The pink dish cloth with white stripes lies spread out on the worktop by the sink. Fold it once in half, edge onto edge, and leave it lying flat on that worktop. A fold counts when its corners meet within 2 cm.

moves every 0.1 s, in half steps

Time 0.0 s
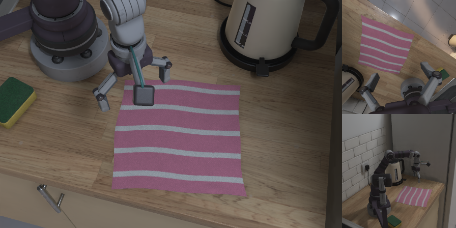C560 R487628333500600500414500449092e460574372

R500500500500500500495
R505506496500496500500
R509514487499490498488
R516524482498482496500
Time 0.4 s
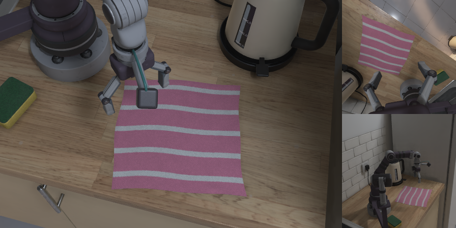C560 R487629333500600500415500447083e460575372

R522530476497476495489
R527536472497470493500
R527540469495468494486
R528546467495464494500
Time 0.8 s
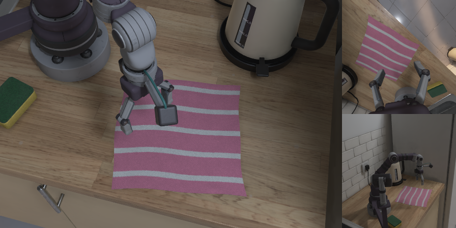C560 R491634328503600499424502435069e463579367

R530550466495462494483
R533554467496460491500
R532556469496458491484
R530558470496456491500
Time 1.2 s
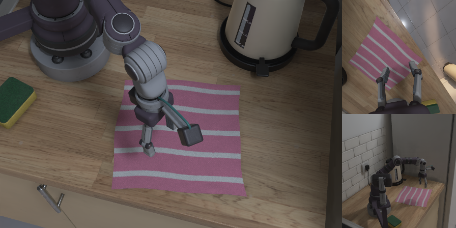C560 R497644322509600498443503418045e466585362

R527562472494456492488
R524562475493458490500
R523562478493458490500
R520558482494460492500
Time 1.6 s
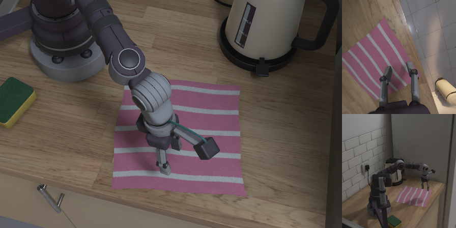C560 R501655318514599497466502406036e468594357

R517556485495462494500
R513552490497464493500
R510548493497468493500
R508544494497472493500
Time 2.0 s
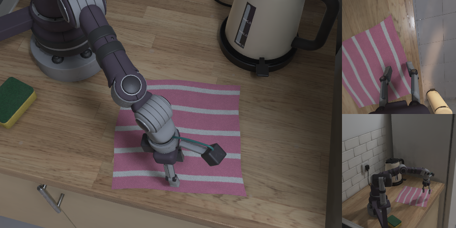C560 R503663316519598499485501401036e469602354

R506540495496476495500
R505530496496482497500
hold
R502506499499496498500
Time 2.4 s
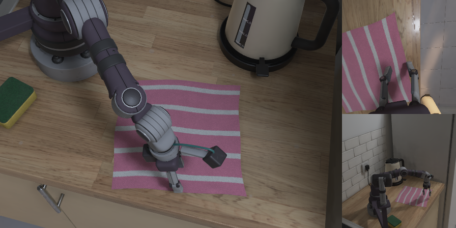C560 R504668316520598499495500400036e469606353

hold
R500500500
hold
R500502500
R499508503
R500514504
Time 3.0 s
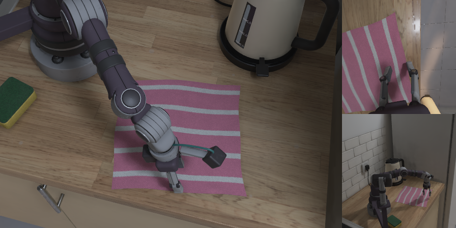C560 R504668316521598499495500400036e469607353

R499518507
R501518506
R498518505
R499516503
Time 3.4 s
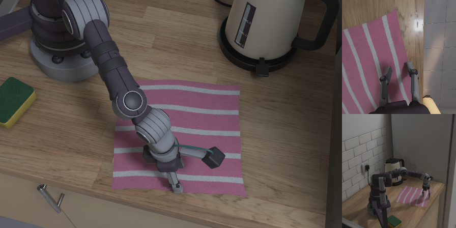C560 R504671317521598499495500400036e469607353

R499514503
R500510500
R500508500
hold
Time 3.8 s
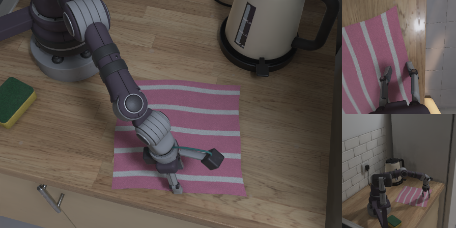C560 R504673317521598499495500400036e469608353

R500504500
hold
hold
R500504500500500500494
R501504502500500500490
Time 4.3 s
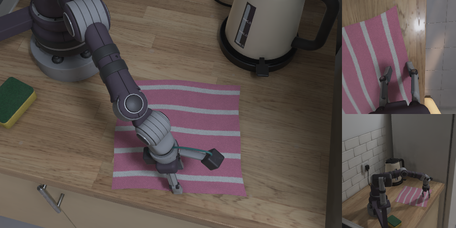C560 R504673317521598499495500400036e469608353

hold
R501502502500500500490
R500502504500500500490
R500502504500500500490
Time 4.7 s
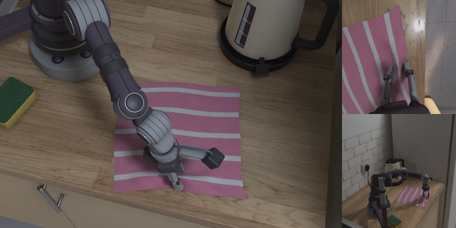C560 R504673317521598498495499400019e469607353

hold
R499504503503500501496
R499504503
hold
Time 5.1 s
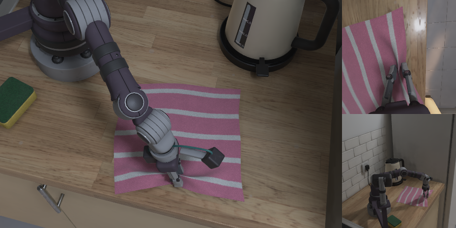C560 R504673318521598499495500400013e469607353

R499504503500500500500
hold
R500504504500500500496
hold
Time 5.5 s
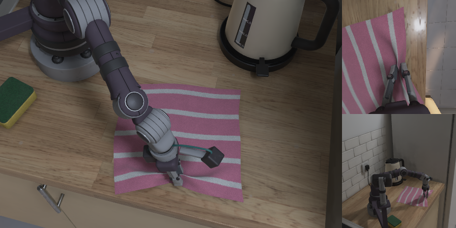C560 R504673318521598499495500400010e470607353

hold
hold
R502504504500500500497
hold
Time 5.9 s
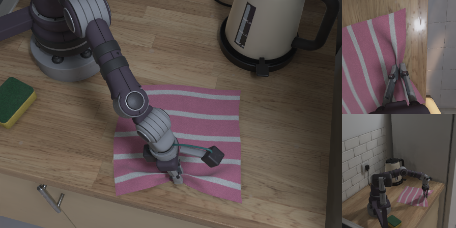C560 R504673318521598498495499400003e470606354

R500504504
R500504504
hold
hold
hold
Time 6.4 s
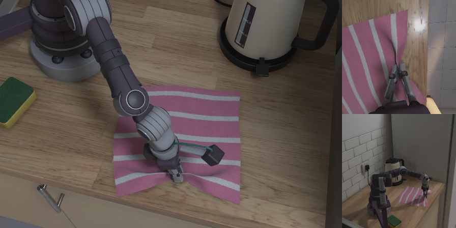C560 R504673319521598498495499400002e470606354

hold
R502498504498498501500
R501490506494498501500
R502484508489500501500
R501476511487500500500
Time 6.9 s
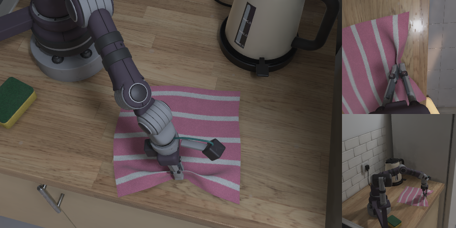C560 R504671319520598495496495400002e471603355

R502474513485500501500
R501472517483500501500
R501470521480500500500
R501468526480500500500
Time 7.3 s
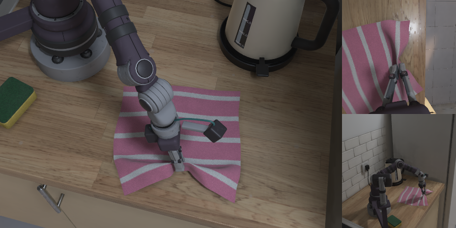C560 R504667322520597485496485401002e473594361

R500468529479500501500
R502468532479500501500
R503468534477500502500
R503470534476500500500
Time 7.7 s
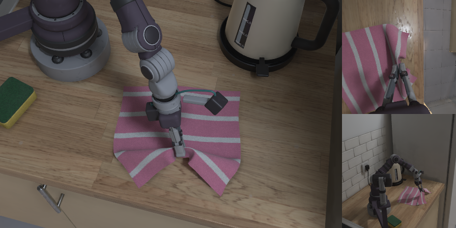C560 R505661328520594472496473404002e475586369

R501474535474500501500
R502478537474500501500
R501480539477500502500
R500484542477500502500
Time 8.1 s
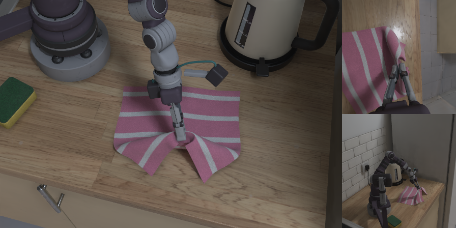C560 R505658333519590460496460408002e475581378

R502490546477500502500
R501498548476500500500
R502502550477500502500
R501506548479500501500
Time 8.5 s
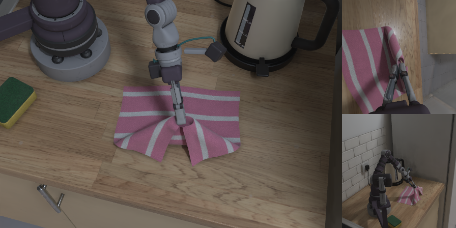C560 R505657341518584449496448414002e476579385

R502508546480500500500
R502512541480500500500
R501512535483500501500
R503512530483500501500
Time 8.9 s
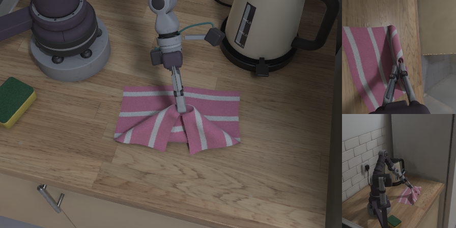C560 R505659348518577438496438422002e479581391

R501512526485500501500
R501512521487498500500
R501508515e511512508
hold
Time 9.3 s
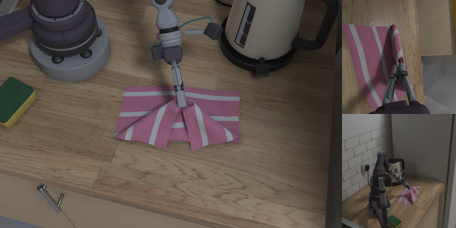C560 R505660352518572433497433426002e482584395

hold
hold
hold
R500504504496502500500
R500508509492502502500
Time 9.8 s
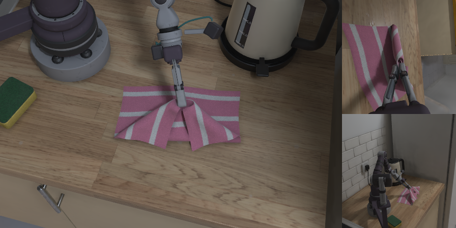C560 R505660352518572433497432426002e482584395

R499512516487500502500e518524514
R500516520485500501500e518528516
R501518521485500501500e522536518
R502522523485500501500e522540523
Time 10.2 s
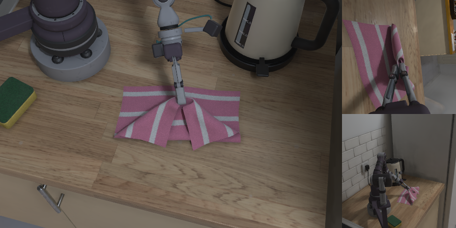C560 R505663355518567427497427432002e485589398

R501524521489500501500e519538517
R500526520e516534510
R500526513e514528502
R500524509e512524497
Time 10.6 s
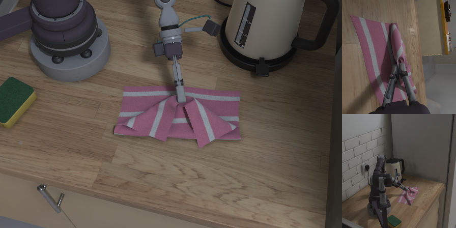C560 R506667358517563424497423436002e488594400

R500522504500500500500e510522493
R501516502e509518491
R503510501
hold
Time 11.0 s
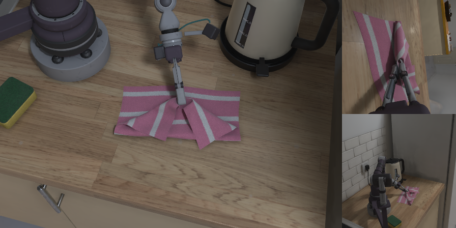C560 R506670359517563424497423436002e489597399

R500502500
hold
hold
R500492496504500500500
R502484490509500500500
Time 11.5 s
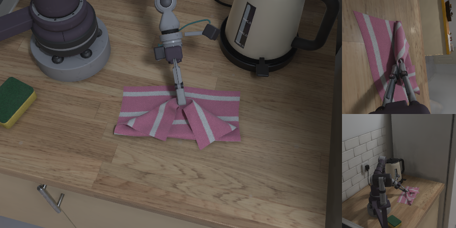C560 R506670359517564425497424435002e489597398

R501478484515500499500e484458461
R499474479520500500500
R498474472523500498500
R498474468528500498500
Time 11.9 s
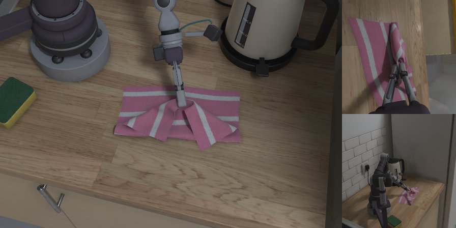C560 R506666355518572433497432426002e486590392

R498476463530500499500
R496478460532500498500
R496482455530500499500
R496486455530500497500
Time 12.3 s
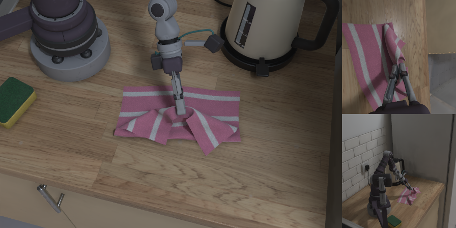C560 R505662348518583447496447416002e478582383

R497492457526500499500
R498498463523500498500
R498500477
hold
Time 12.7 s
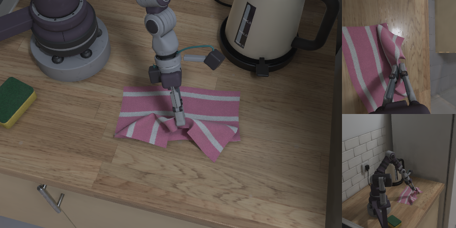C560 R505662343519588457496457410002e474580377

hold
hold
R501506497506500499500
R500512496513500498500
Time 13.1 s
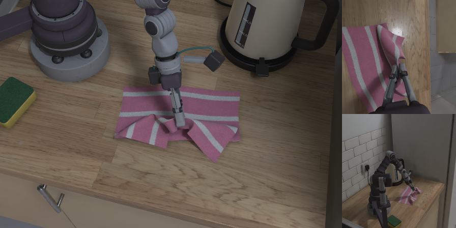C560 R505662342519589459496459409002e474580376

R501522493520500500500
R501526493521500499500
R500528491521500499500
R498524492520500500527
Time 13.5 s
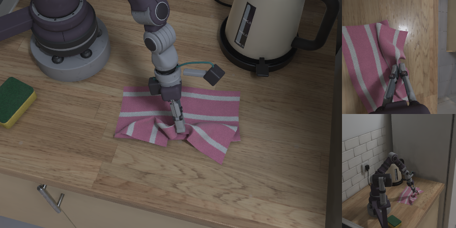C560 R505666341519593470495470405002e474583372

R499516494
hold
hold
hold
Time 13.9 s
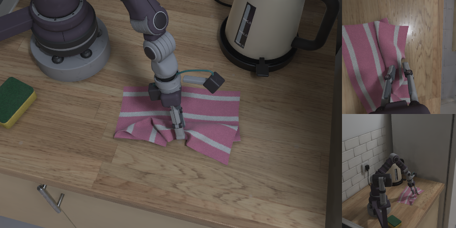C560 R505668340519594474496474404024e474584370

hold
hold
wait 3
R501496502
R501482502
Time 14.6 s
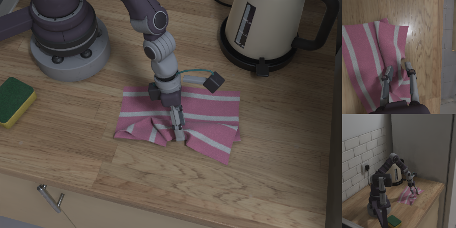C560 R505667341519594473496474404030e474584370

R499466503
R497456504502508499500
R495454504504516498500
R495458503508528498500
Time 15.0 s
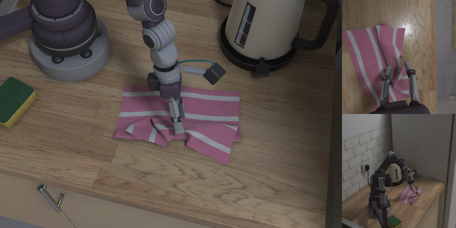C560 R504660341518595474490475404030e471580372

R494462501510538498500
R493468499511544499500
R490472498511548499500
R488478494511548499500
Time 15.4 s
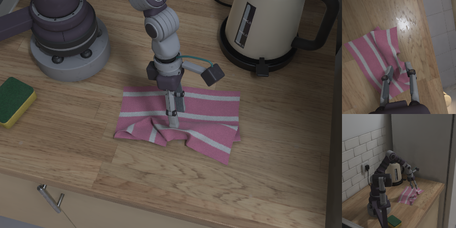C560 R503655341513596476467481408029e469578374

R488482493511548499500
R487486491510548498500
R489488490512546497500
R488492488512548497500
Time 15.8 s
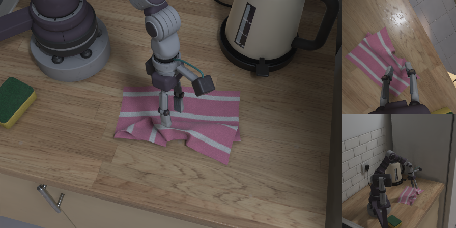C560 R501653340508597479442487419029e468578373

R488496488513548498500
R486500489511548499500
R486504489511546499500
R488506488511546499500
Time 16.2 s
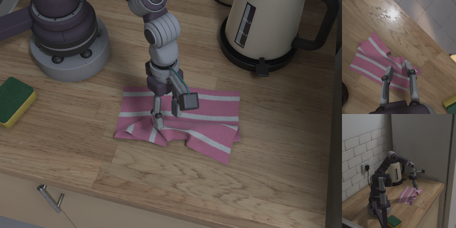C560 R499653338503599484422492437029e467579371

R490508487511548499500
R487510486510548498500
R487512486510548498500
R487514486510548498500
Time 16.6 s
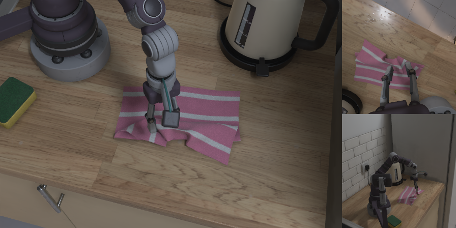C560 R497654335501599489408496461030e467581368

R488516488511548499500
R488518488513548498500
R489520490512546497500
R491520491510546498500
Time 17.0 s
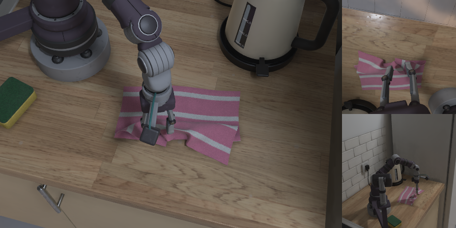C560 R495657334500600496401499487030e467584364

R495520494510544498500
R496514495506532499500
R497508499504518500500
hold
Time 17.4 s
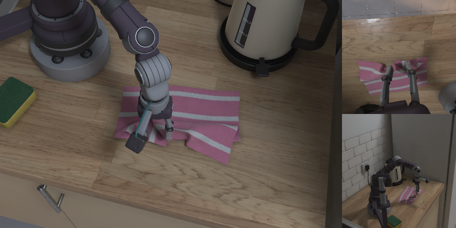C560 R494660333500600500400500504030e467586362

hold
hold
R503502496499516498500
R506502495499530498500
R510502493499544498500
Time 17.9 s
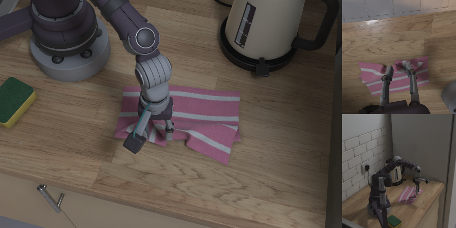C560 R494660332500600500401500511030e467587361

R512504492499548498500
R511504490499548498500
R511506490498548496500
R509510491498548496500
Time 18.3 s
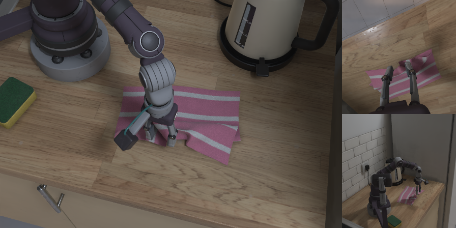C560 R496660331501600499407501538029e467589360

R510514493498550496500
R509516496499548498500
R509518496497548499500
R507518497497548499500
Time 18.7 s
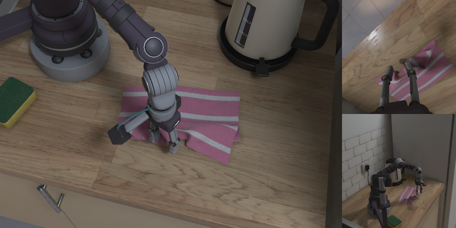C560 R498663330502600498422503562029e468591359

R505520497497548499500
R505518497498548496500
R503518496498546496500
R501516497499534498500
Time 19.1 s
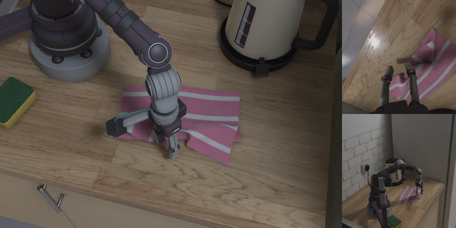C560 R499666330503600496442505581030e468593358

R499514498
hold
hold
hold
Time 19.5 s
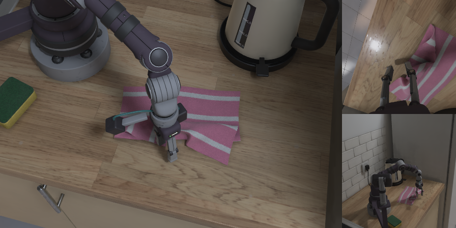C560 R499668329502600496449505586030e468595357

hold
R500508500
R500516500
R500522500
R498524501
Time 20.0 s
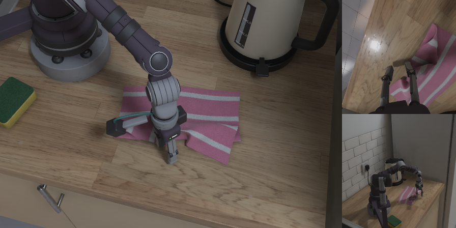C560 R499670329502600496448505586030e469596357

R500520500
R500516500
hold
R500506500
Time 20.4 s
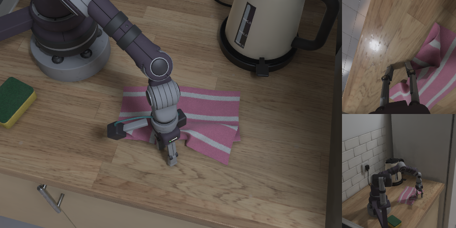C560 R499673329502600496448505586030e469598356

R500504496
R499502489
R499502485
R498502481
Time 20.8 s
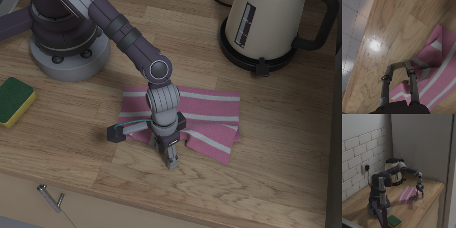C560 R498673328502600496448505586030e469599356

R497502479
R496502478
R496502478
R495502480
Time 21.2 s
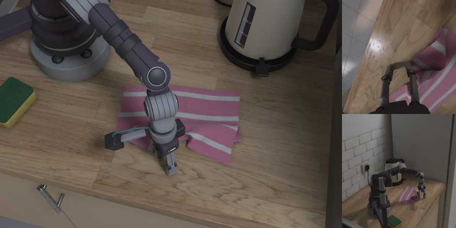C560 R498673325502600496448505586030e470601355

R498502481
R497502484
R498500487
R499496494
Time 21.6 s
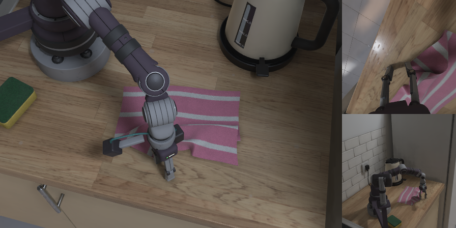C560 R497673322502600496449505586030e470602355

R501486497
R499476503
R493470514
R485472525
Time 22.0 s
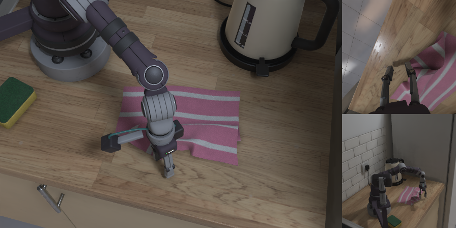C560 R497670322503600496448505586030e469600355

R481480535
R482490537
R489496527
hold
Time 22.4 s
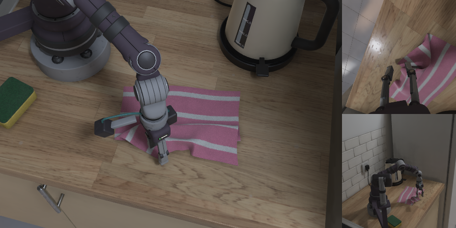C560 R494667328503600495448505586030e465593356

hold
hold
hold
R498502505505500502500
R496506511509500505500
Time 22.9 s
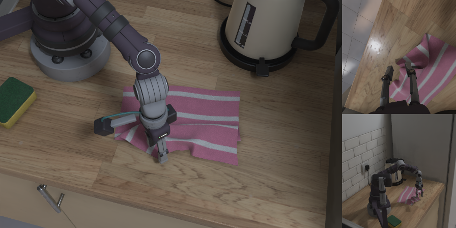C560 R494667329502600497448504586030e465593356

R495512513512500506500
R497516512510500506500
R497520508
R499522503504500503500
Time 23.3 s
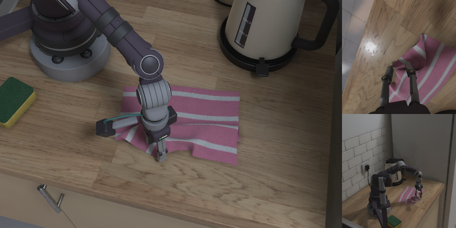C560 R493670331499600502448498586030e467595356

R498522501
R498518501
R498514501
hold
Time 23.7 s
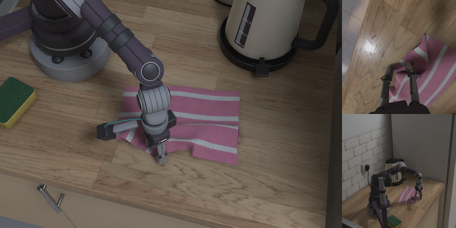C560 R493673331499600502448497586030e467597355

R500504500
hold
hold
R499502503500500500496
R498502505500500500490
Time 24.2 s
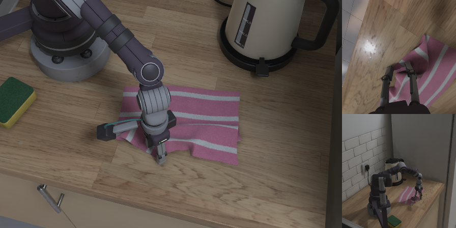C560 R493673331499600502448497586030e467597355

R499502507500500500490
R497502508500500500490
R497502508500500500492
R494502507500500500492
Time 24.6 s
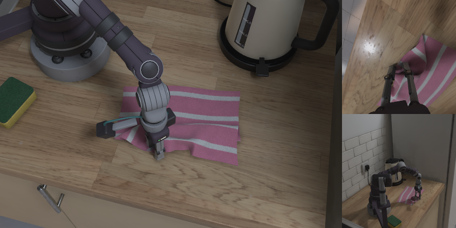C560 R493673332499600502448498586018e467596355

R494502507
R494502507501500502497
hold
R496502506503500501497
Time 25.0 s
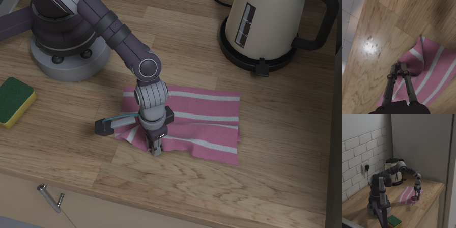C560 R492673333499600502448498586009e466596355

R496502506
R497502508
R499500507500500500495
R497500508
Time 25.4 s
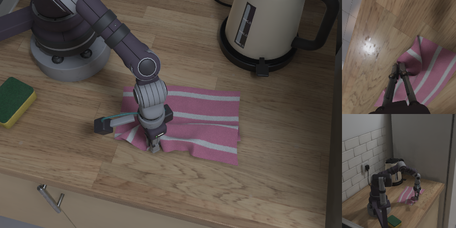C560 R492673334499600503448497586002e466595355

hold
hold
hold
hold
R500494500
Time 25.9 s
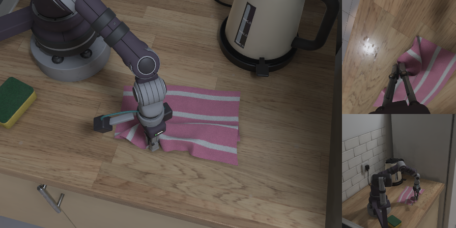C560 R491673334499600503448497586002e465595355

R500484500
R499476503
R498472505
R495470509
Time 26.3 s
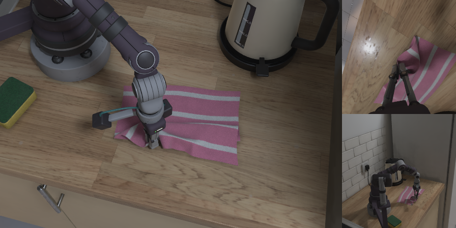C560 R491671335499600503448497586002e465592356

R493468514499500498500
R492466520
R490466525
R488466530
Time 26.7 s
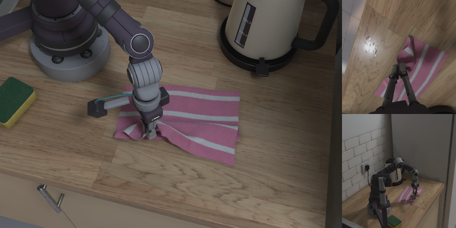C560 R490664338500600502448498586002e462587358

R484468536
R483474543
R481480549
R478486552498500501500
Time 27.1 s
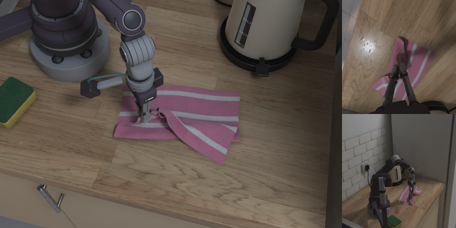C560 R488660344500600502448498586002e458581362

R477490553
R477498553
R477504551
R480512547
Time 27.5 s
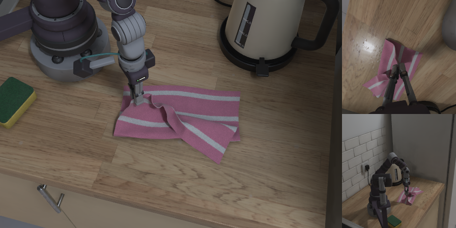C560 R484659352500600501448499586002e455577366

R482518542
R484526536
R484530532
R486532527499500498500
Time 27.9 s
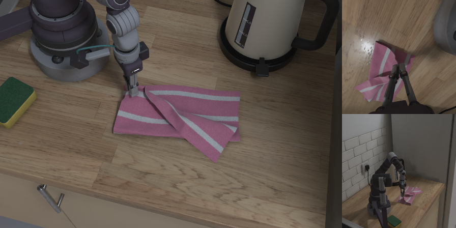C560 R481663360499600501448499586002e456576367

R491532522
R492532517
R494530512
R496526506
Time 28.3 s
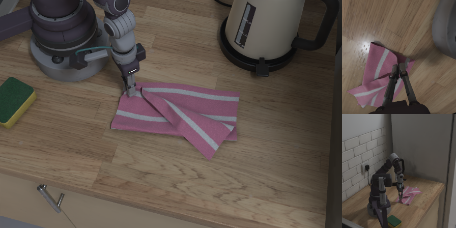C560 R479668363500600500448500586002e457579364

R498522505
R499514503
hold
hold
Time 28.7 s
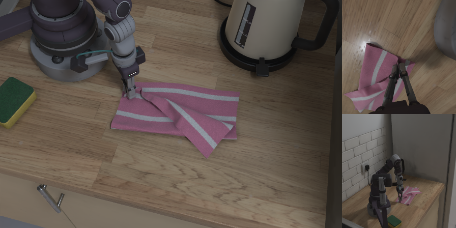C560 R479671363500600500448500586002e459581362

hold
hold
R497502504500500500515
R494504507501500502516
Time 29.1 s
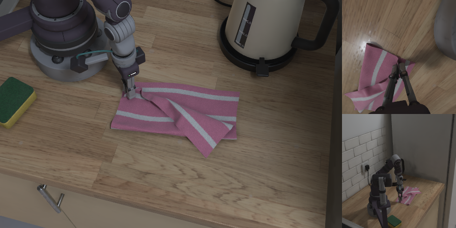C560 R479671363500600500448500586003e459581362

R493504512
R492504515503500501521
R492504515503500501500
R493504514
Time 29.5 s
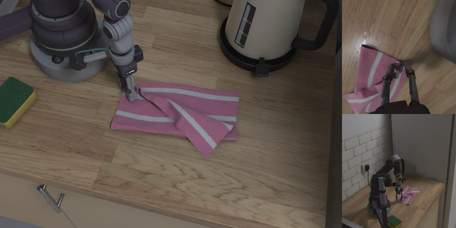C560 R478672365499600501448499586028e459581362

R496504511503500501500
R498502505
hold
hold
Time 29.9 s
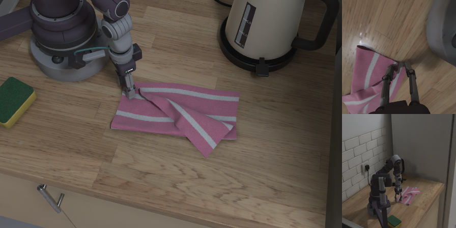C560 R477672367499600502448497586028e459582362

R497500504501500502500
R497500508
R494500512503500501500
R493498514503500501500
R492498515504500503500
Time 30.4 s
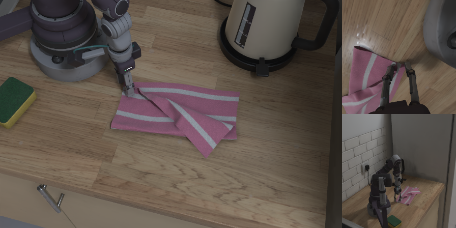C560 R476672368498600503448496586028e459582362

R491500518504500503500
R491500518504500503500
R491502518504500503500
R492500517504500503500e497504495
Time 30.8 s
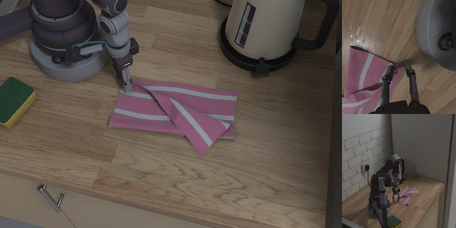C560 R475672371497600505448494585028e459581362

R492500517e497504495
R493500514503500501500e498502496
R494498512503500501500
R497490508506500504500
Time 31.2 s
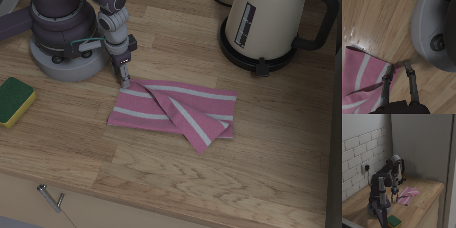C560 R474672373496600507448492585028e459582362

R498480505509500505500
R500468500
R502458495
R507450486
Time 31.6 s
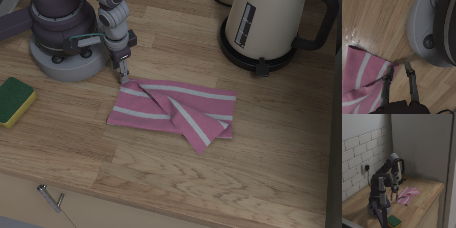C560 R474667374494599510449488585028e457578365

R512448479
R511462481
hold
hold
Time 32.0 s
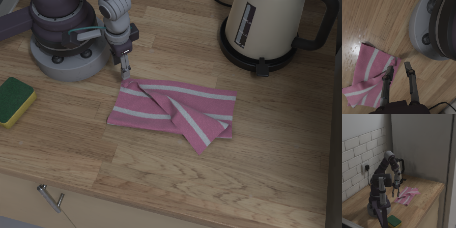C560 R475661371494599510449488585028e453573370

hold
hold
R509496491500486500500
R518492482501470497500
R526492475501456497500
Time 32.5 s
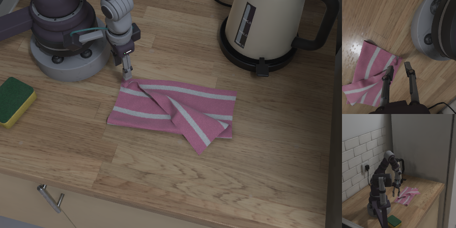C560 R476660370493599510443488581028e454574370

R529492473500452496500
R532492469501452497500
R536492468500452496500
R538492464500452496500
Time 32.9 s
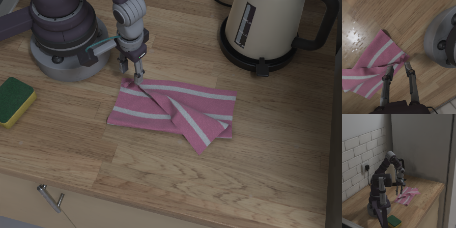C560 R482659365493599509423489563028e456575369

R540494463500452496500
R542494462501452497500
R542496462501452497500
R542496462500452496500
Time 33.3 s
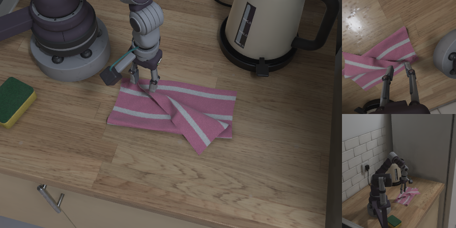C560 R488658359492599508408490539028e460578367

R541496461500452496500
R541496461500450496500
R541498461500450496500
R542498462500450496500
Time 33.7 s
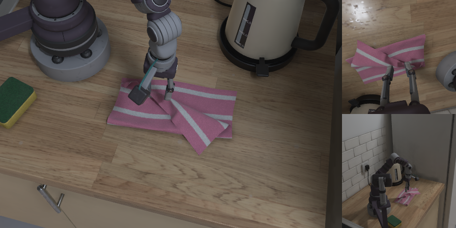C560 R495657353493600506401492512028e465581366

R540500463500452496500
R538500464500452496500
R537502465500452496500
R535502466500452496500
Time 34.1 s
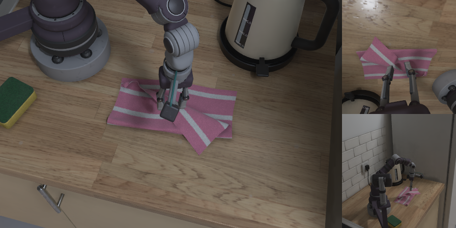C560 R502657347493600505401494484028e471586365

R534502469500452496500
R530504470498452496500
R529506473498452496500
R527508474500452496500
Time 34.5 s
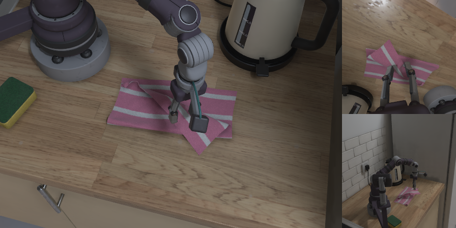C560 R507658341494600503410496457028e475591366

R526510475500452496500
R523510478500452496500
R520510482501452497500
R518512482501452497500
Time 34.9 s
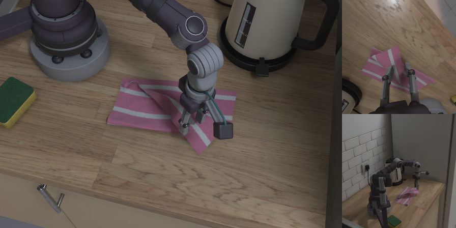C560 R511659338496600502422498437028e478596365

R516516483500452496500
R513516485500452496500
R512516488500452496500
R509514491500450496500
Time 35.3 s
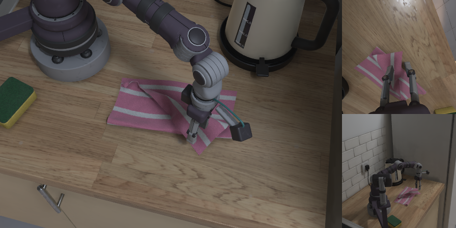C560 R513662335497600502446500416028e480601364

R507514492500450496500
R506514493501452497500
R506514495501452497500
R505514497501452497500
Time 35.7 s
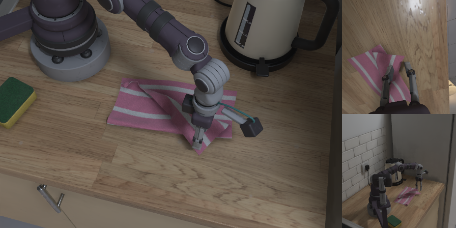C560 R514664334499600502468501405028e480604363

R504514498500454496500
R502514499501468497500
R500512500
hold
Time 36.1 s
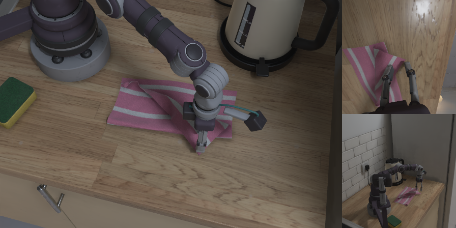C560 R515666334500600502492502400028e480605363

hold
hold
hold
R499508498
R499514498
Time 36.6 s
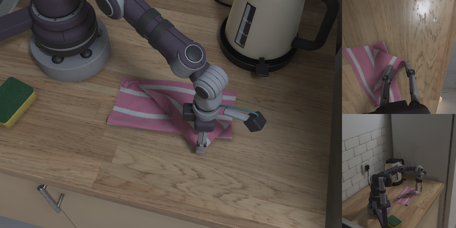C560 R515667334500600502492502400028e480606363

R499522498
R500524500
R500524500
R500520500
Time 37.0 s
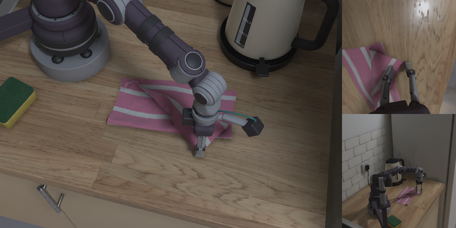C560 R515671334500600502492502400028e480608362

R500516500
R501512502
R501508502
hold
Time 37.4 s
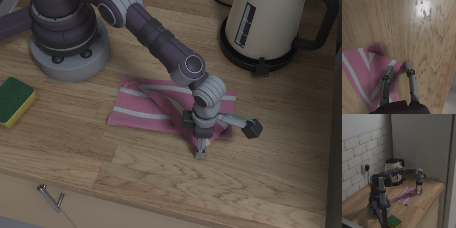C560 R515673334500600502492502400028e481610362

R500504500
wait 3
R501502502500500500496
R500502504500500500490
R501502506500500500490
R499502507500500500490
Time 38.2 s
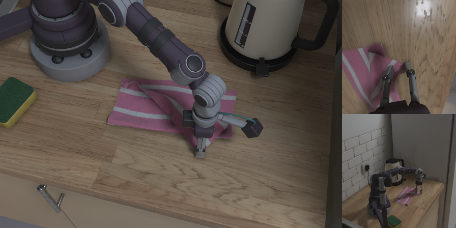C560 R515673334500600502492502400025e481609363

R501502506500500500490
R500504504500500500492
R500504504
R500504504500500500497
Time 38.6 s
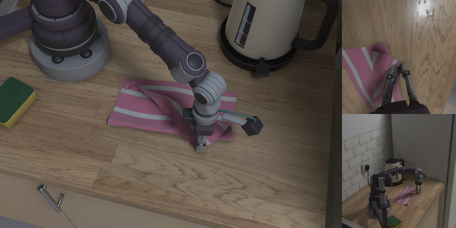C560 R515673335500600502492502400011e481608363

R501504506
R501502506500500500497
R501504506
R498504505
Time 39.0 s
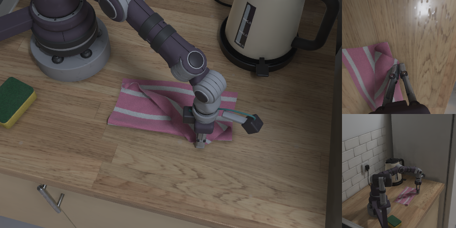C560 R515673336500600502492502400002e481607363

R498504505
R499504507
hold
R500504504
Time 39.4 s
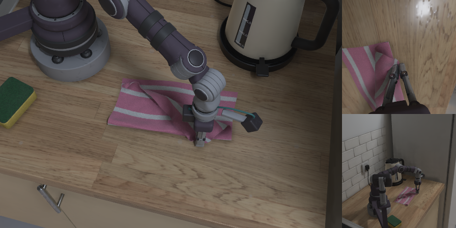C560 R515673337500600502492502400002e481606364

hold
hold
hold
R501496502500504500500
R501486502500510500500
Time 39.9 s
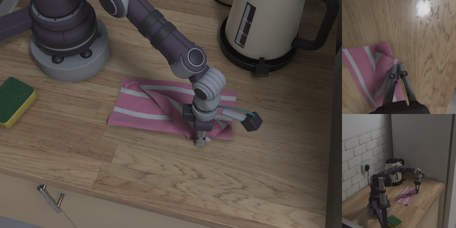C560 R515673337500600502491502400002e481606364

R502476504500516500500
R503470505498520501500
R506464508498524501500
R509462514498526501500
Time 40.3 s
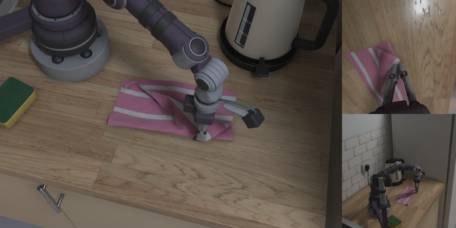C560 R516668338500600501480501402002e481603365

R511460519500528500500
R513460523500530500500
R516462525500530500500
R518466529500532500500
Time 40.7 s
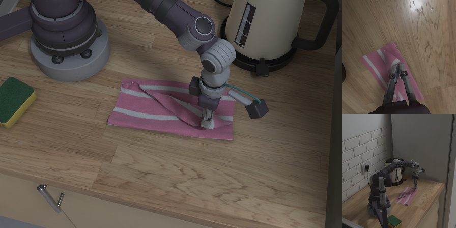C560 R518661342500600501463501407002e481598367

R521472534500532500500
R522476538500534500500
R523484540500534500500
R524490542500534500500
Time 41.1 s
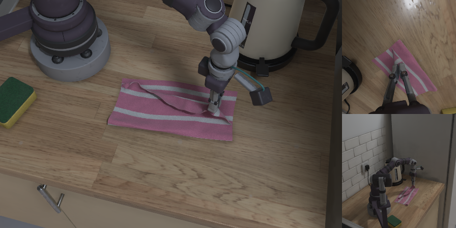C560 R522657348500600501446501416002e482596370

R524498542500532500500
R522502538500532500500
R521508534500530500500
R519512531500528500500
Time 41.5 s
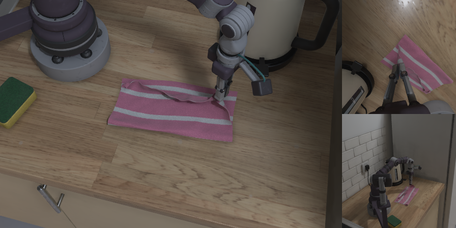C560 R526658355500600500432500427002e484596374

R517516527500526500500
R514518524500524500500
R509520520500520500500
R508518516500518500500
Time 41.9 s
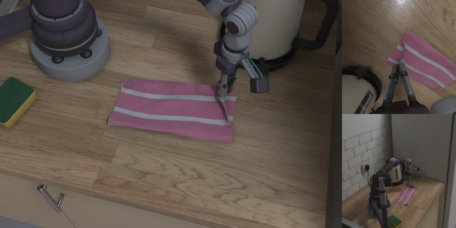C560 R528661358500600500423500437002e486598375

hold
hold
hold
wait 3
R504506503
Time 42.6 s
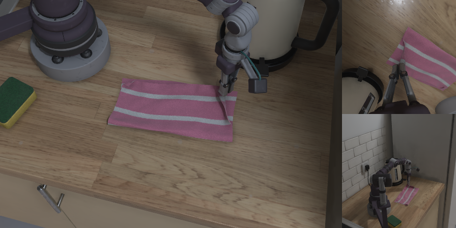C560 R528662359500600500420500439002e487599376

R507514506
R511522508
R510526511
R509530509
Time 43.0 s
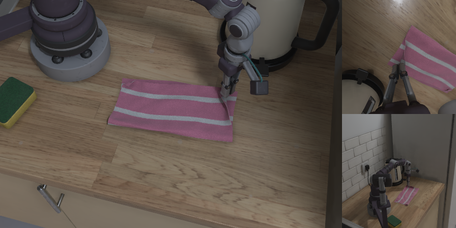C560 R530665361500600500420500439002e488602377

R506530508
R504528505
R504524503
hold
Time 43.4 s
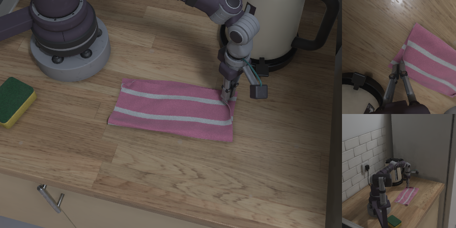C560 R530670362500600500420500439002e489606377

R501508502
hold
hold
hold
R505500502500500500511
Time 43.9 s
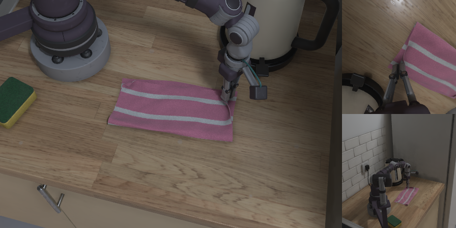C560 R530671362500600500420500439002e489606377

R510500506500500500524
R513500509
R512502512
hold
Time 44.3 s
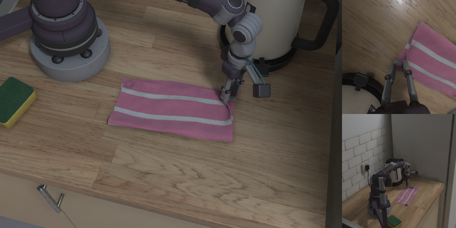C560 R532671363500600500420500439022e490609378

R504498505
R505488502
R505476502
R504466503
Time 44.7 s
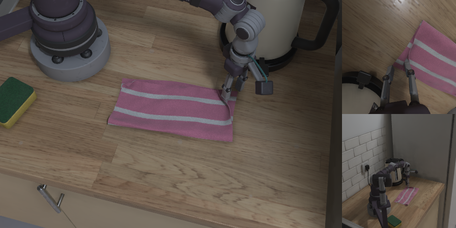C560 R533669364500600500420500439026e490609379

R500462504
R499472503
R499484503
hold
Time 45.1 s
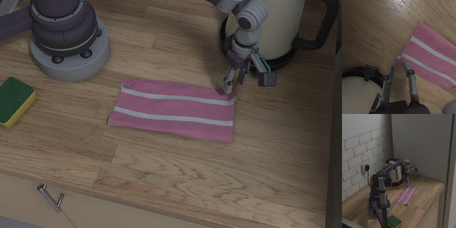C560 R533664364500600500420500439026e490606380

hold
hold
R495500498500486500494
R490500498500472500487
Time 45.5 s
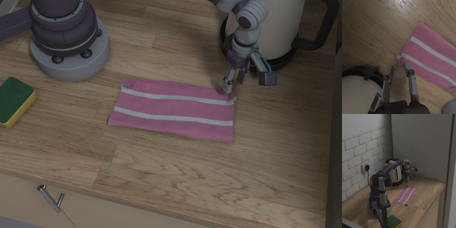C560 R533664364500600500423500437025e490605380

R486500498500460500500
R484502499500456500485
R484504499500454500500
R485506496500454500492
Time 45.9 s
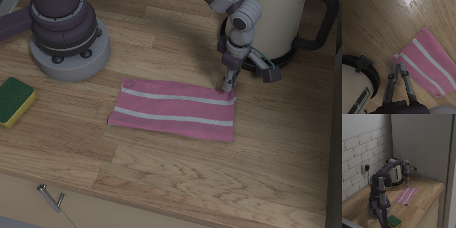C560 R530664364500600500441500419005e488601378

R487510495500454500500
R489514496500454500500
R492516497500454500500
R495516498500456500500
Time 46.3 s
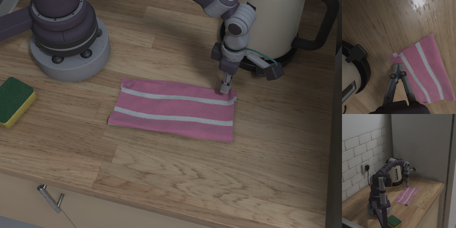C560 R528667363500600500464500407000e487599378

R497516499500456500500
R501516502500458500500
R507514501500468500500
R514512502
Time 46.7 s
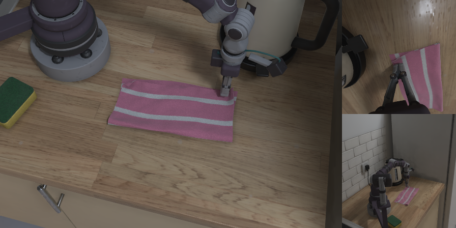C560 R529669363500600500485500401000e488601378

R518510500
R519510502
R519510502
R516512501
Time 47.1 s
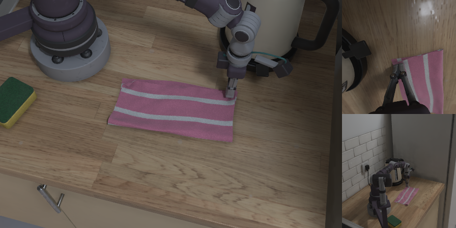C560 R532671364500600500487500401000e489606378

R513512500
R508510498
R505510497
R504508498
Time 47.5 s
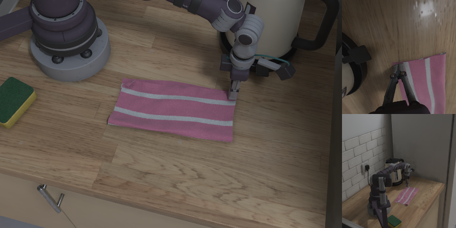C560 R533672364500600500487500401000e490611378

hold
hold
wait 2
R499496498
R499490498
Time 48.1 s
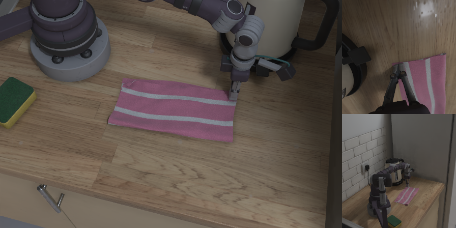C560 R533673363500600500487500401000e490612378

R497480499
R492468502
R481458502
R472456502
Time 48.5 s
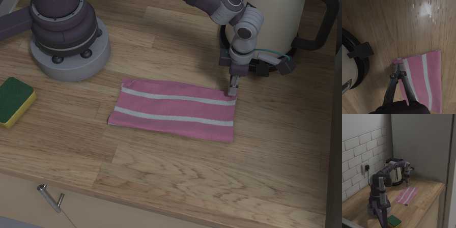C560 R532667363500600500487500401000e489606378

R474468501
hold
hold
hold
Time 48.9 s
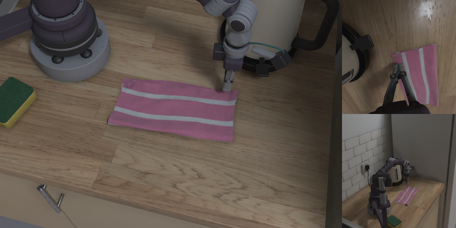C560 R529664364500600500487500401000e487599378

R500500500
hold
R496498500500498500514
R482494500500492500508
R468490498500486500512
R457488498500482500500
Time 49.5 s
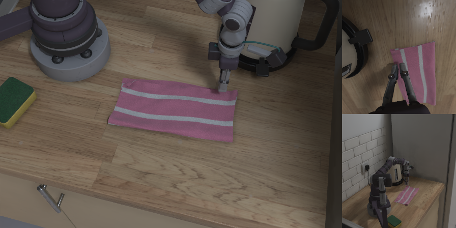C560 R526663363500600500491500400009e486596378

R449488500500480500513
R443490501501478502500
R437492503499476503508e466452498
R431496504498474501500e464454499
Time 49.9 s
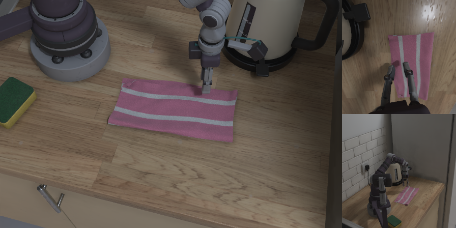C560 R518662363500600500502500400021e481587378

R426498508500470500509
R423502510500468500500
R421502511501468502500
R419502512501468502500
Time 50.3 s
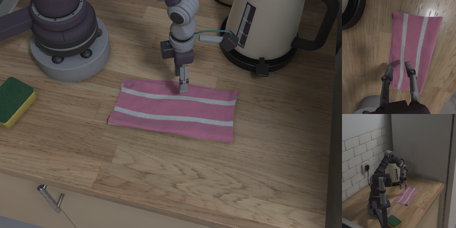C560 R504662365501600500522500402030e475580379

R419502512501468502500
R423508514501468502500
R427512515499468503500
R434514514498470501500
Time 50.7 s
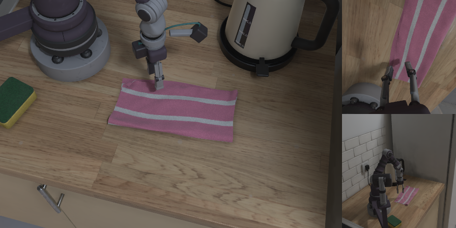C560 R491663367500600500540500408030e469576380

R440514513500470500500
R446514512500472500500
R452514512501474502500
R459514511501476502500
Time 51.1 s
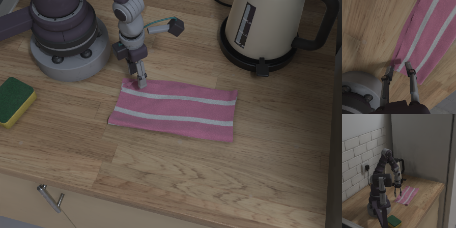C560 R482665369500600500554500416030e467574380

R468512511501478502500
R476512509500482500500
R483508506500486500500
R490506502
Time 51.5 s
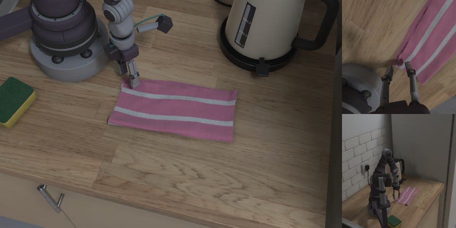C560 R478667371500600500562500422030e467574380

hold
hold
hold
R496506497
R491512495
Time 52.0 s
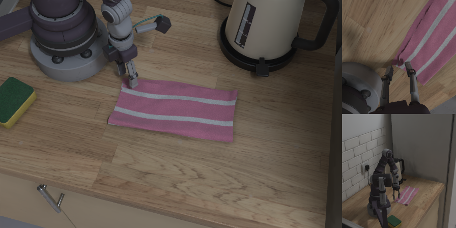C560 R478668371500600500563500422030e467575379

R491518495
R494520496
R499520498
R500518500
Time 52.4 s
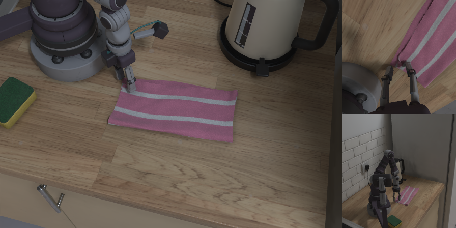C560 R477671370500600500563500422030e469577377

R501512502
R499508503
hold
hold
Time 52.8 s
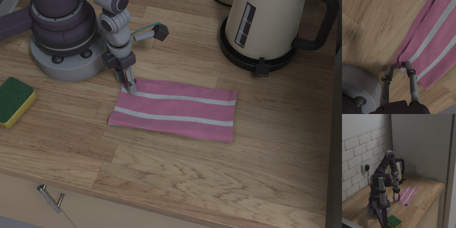C560 R476673370500600500563500422030e471578376

hold
R499500503
R498500505
R496500506
R496498506501500502500
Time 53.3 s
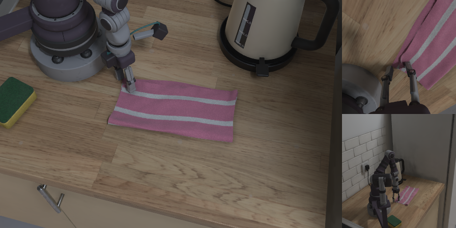C560 R476673371500600500563500422030e471578376

R496496506
R497494508504500503500
R497492508504500503500
R497492508504500505500
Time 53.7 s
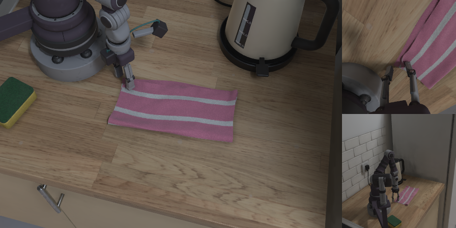C560 R476672372499600502563502422030e470577377

R497492508504500505500
R496494511
R496496511504500503500
R494498512506500504500
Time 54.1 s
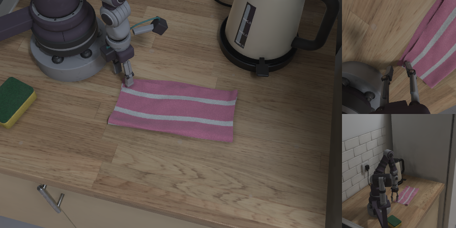C560 R475671374497600504563505422030e470577378

R496500511
R497500508504500503500
hold
R499500503
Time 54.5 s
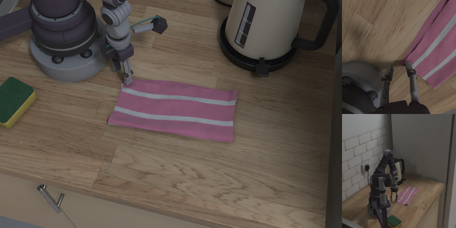C560 R474671375495600506562508422030e470577378

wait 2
R499502503503500501500
R498504505504500503500
R498508505504500503500
R498508505
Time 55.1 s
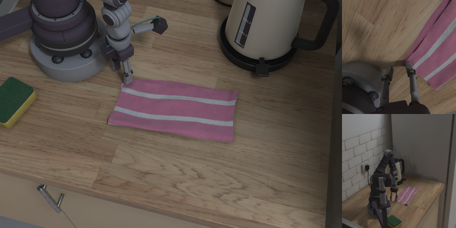C560 R474671376494600507562509422030e470577378

R500508504503500501500
R501506502
R501506502
R500504500
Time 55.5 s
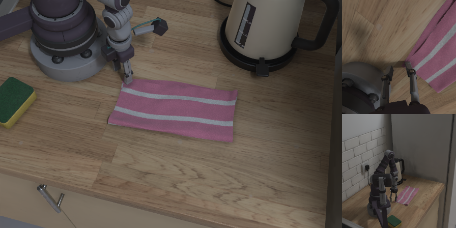C560 R474672376494599508562511423030e471578377

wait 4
R500498500
R499490498
R500478496
R503466492
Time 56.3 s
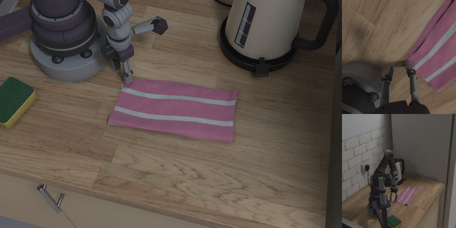C560 R474671376494599508562511422030e470577378

R508456483497500499500
R512452474
R509464476497500499500
hold
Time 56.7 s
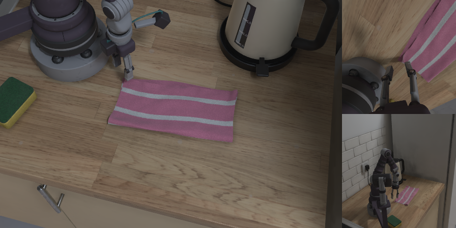C560 R476664373494600507562509422030e464573381

R502494495
hold
hold
hold
R507506492496508495490
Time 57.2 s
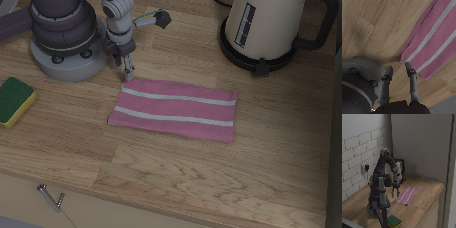C560 R476663372494600507562509422030e464572381

R514512487492518493500
R516518483489526492500
R513522485488526493500
R508524489491520495500
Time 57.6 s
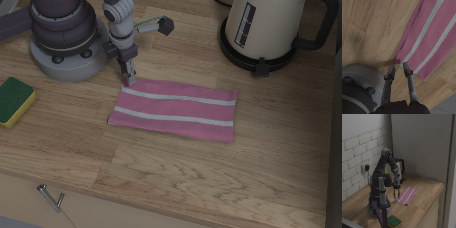C560 R478665370498600503555504416021e466574380

R502524495
R500524500
R495522504
R494520507
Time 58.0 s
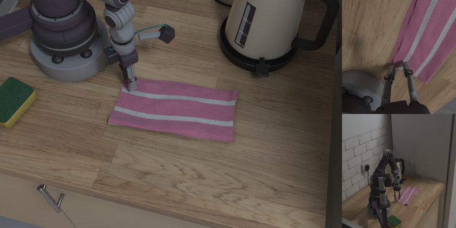C560 R478670369500600500549500413020e469576378

R495518509
R497516508
R499514507
R498510505
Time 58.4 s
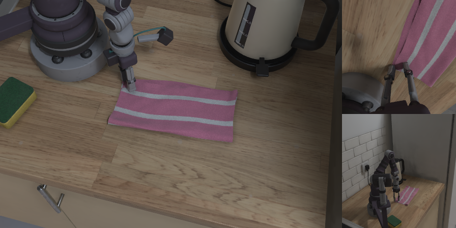C560 R478672371500600500549500413020e471578377

R499506503
R499504503
hold
R501504502500500500495
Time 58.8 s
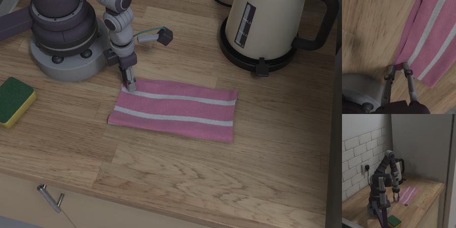C560 R478673371500600500549500413020e471579376

R500504500
hold
hold
hold
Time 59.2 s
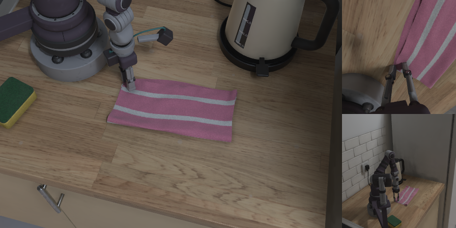C560 R478673371500600500549500413015e471579376

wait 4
R500504500500500500495
R498504501
R495504504
hold
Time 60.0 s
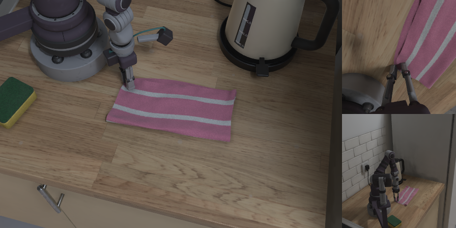C560 R478673371500600500549500413011e471579376

hold
hold
hold
R500500500
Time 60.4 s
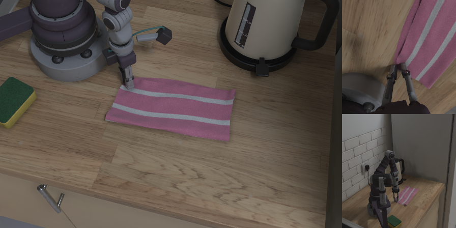C560 R477673372500600500549500413011e471578377

R498496501
R499486503
R499476503500500500507
R500468500
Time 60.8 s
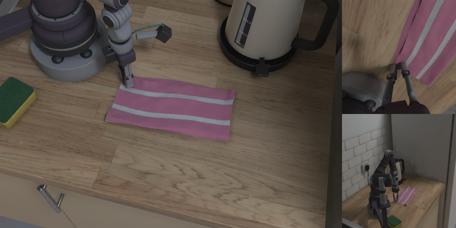C560 R477671372500600500549500413011e470577378

R500466496500500500513
R497462488
R494458483500500500508
R492456477
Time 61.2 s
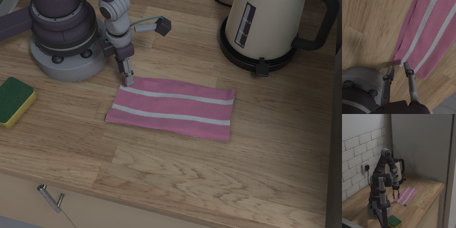C560 R477665370500600500549500413027e464573381

R487458473500500500509
R483464468
R478472468500500500508
R478480468
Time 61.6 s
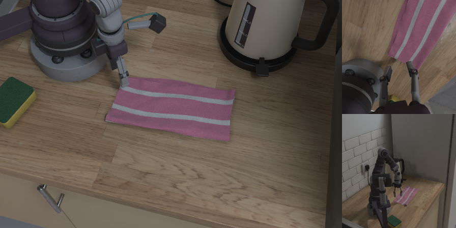C560 R474658366500600500549500413039e458570383

R479488470
hold
R493498490
hold
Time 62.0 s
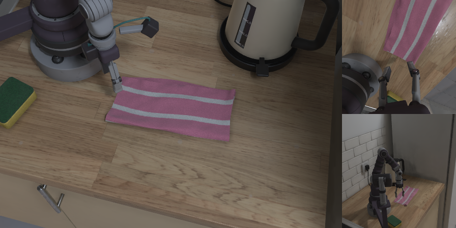C560 R471657362500600500549500413041e456569382

hold
hold
R499490489500500500513
R498480481500500500526
R497468470
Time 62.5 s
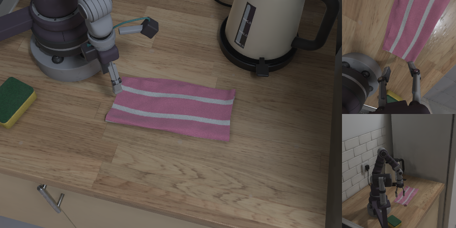C560 R471656361500600500549500413043e456569383

R495464467500500500533
R495458461
R494452459500500500530
R494448459
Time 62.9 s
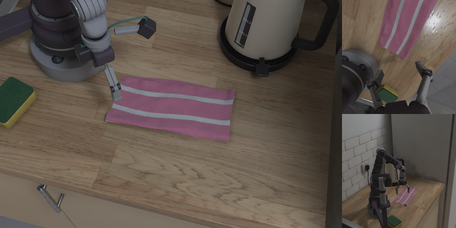C560 R470649354500600500549500413079e453568384

R495446461
R495450461
R495456461
R494462465
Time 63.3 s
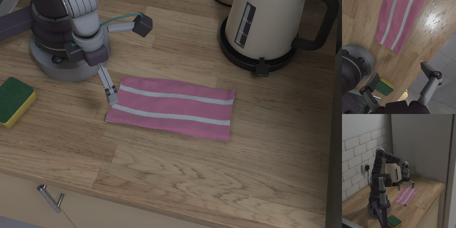C560 R470640348500600500549500413092e451568384

R494470469
R498480481
R498490490
hold
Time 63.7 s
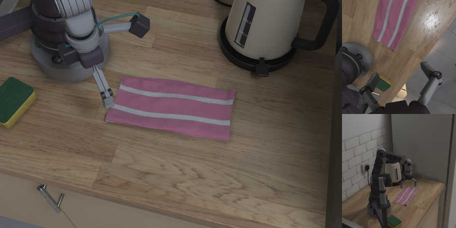C560 R469636344500600500549500413092e452568383

hold
hold
hold
hold
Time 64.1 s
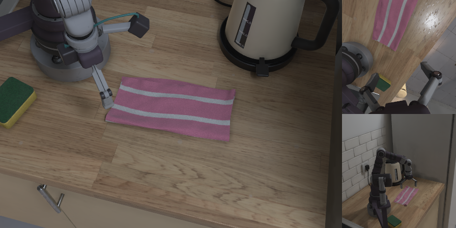C560 R469636344500600500549500413092e452568383

hold
hold
hold
hold
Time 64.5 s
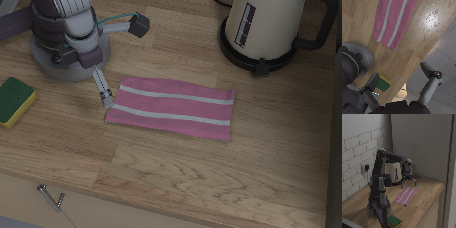C560 R469636344500600500549500413092e452568383

done
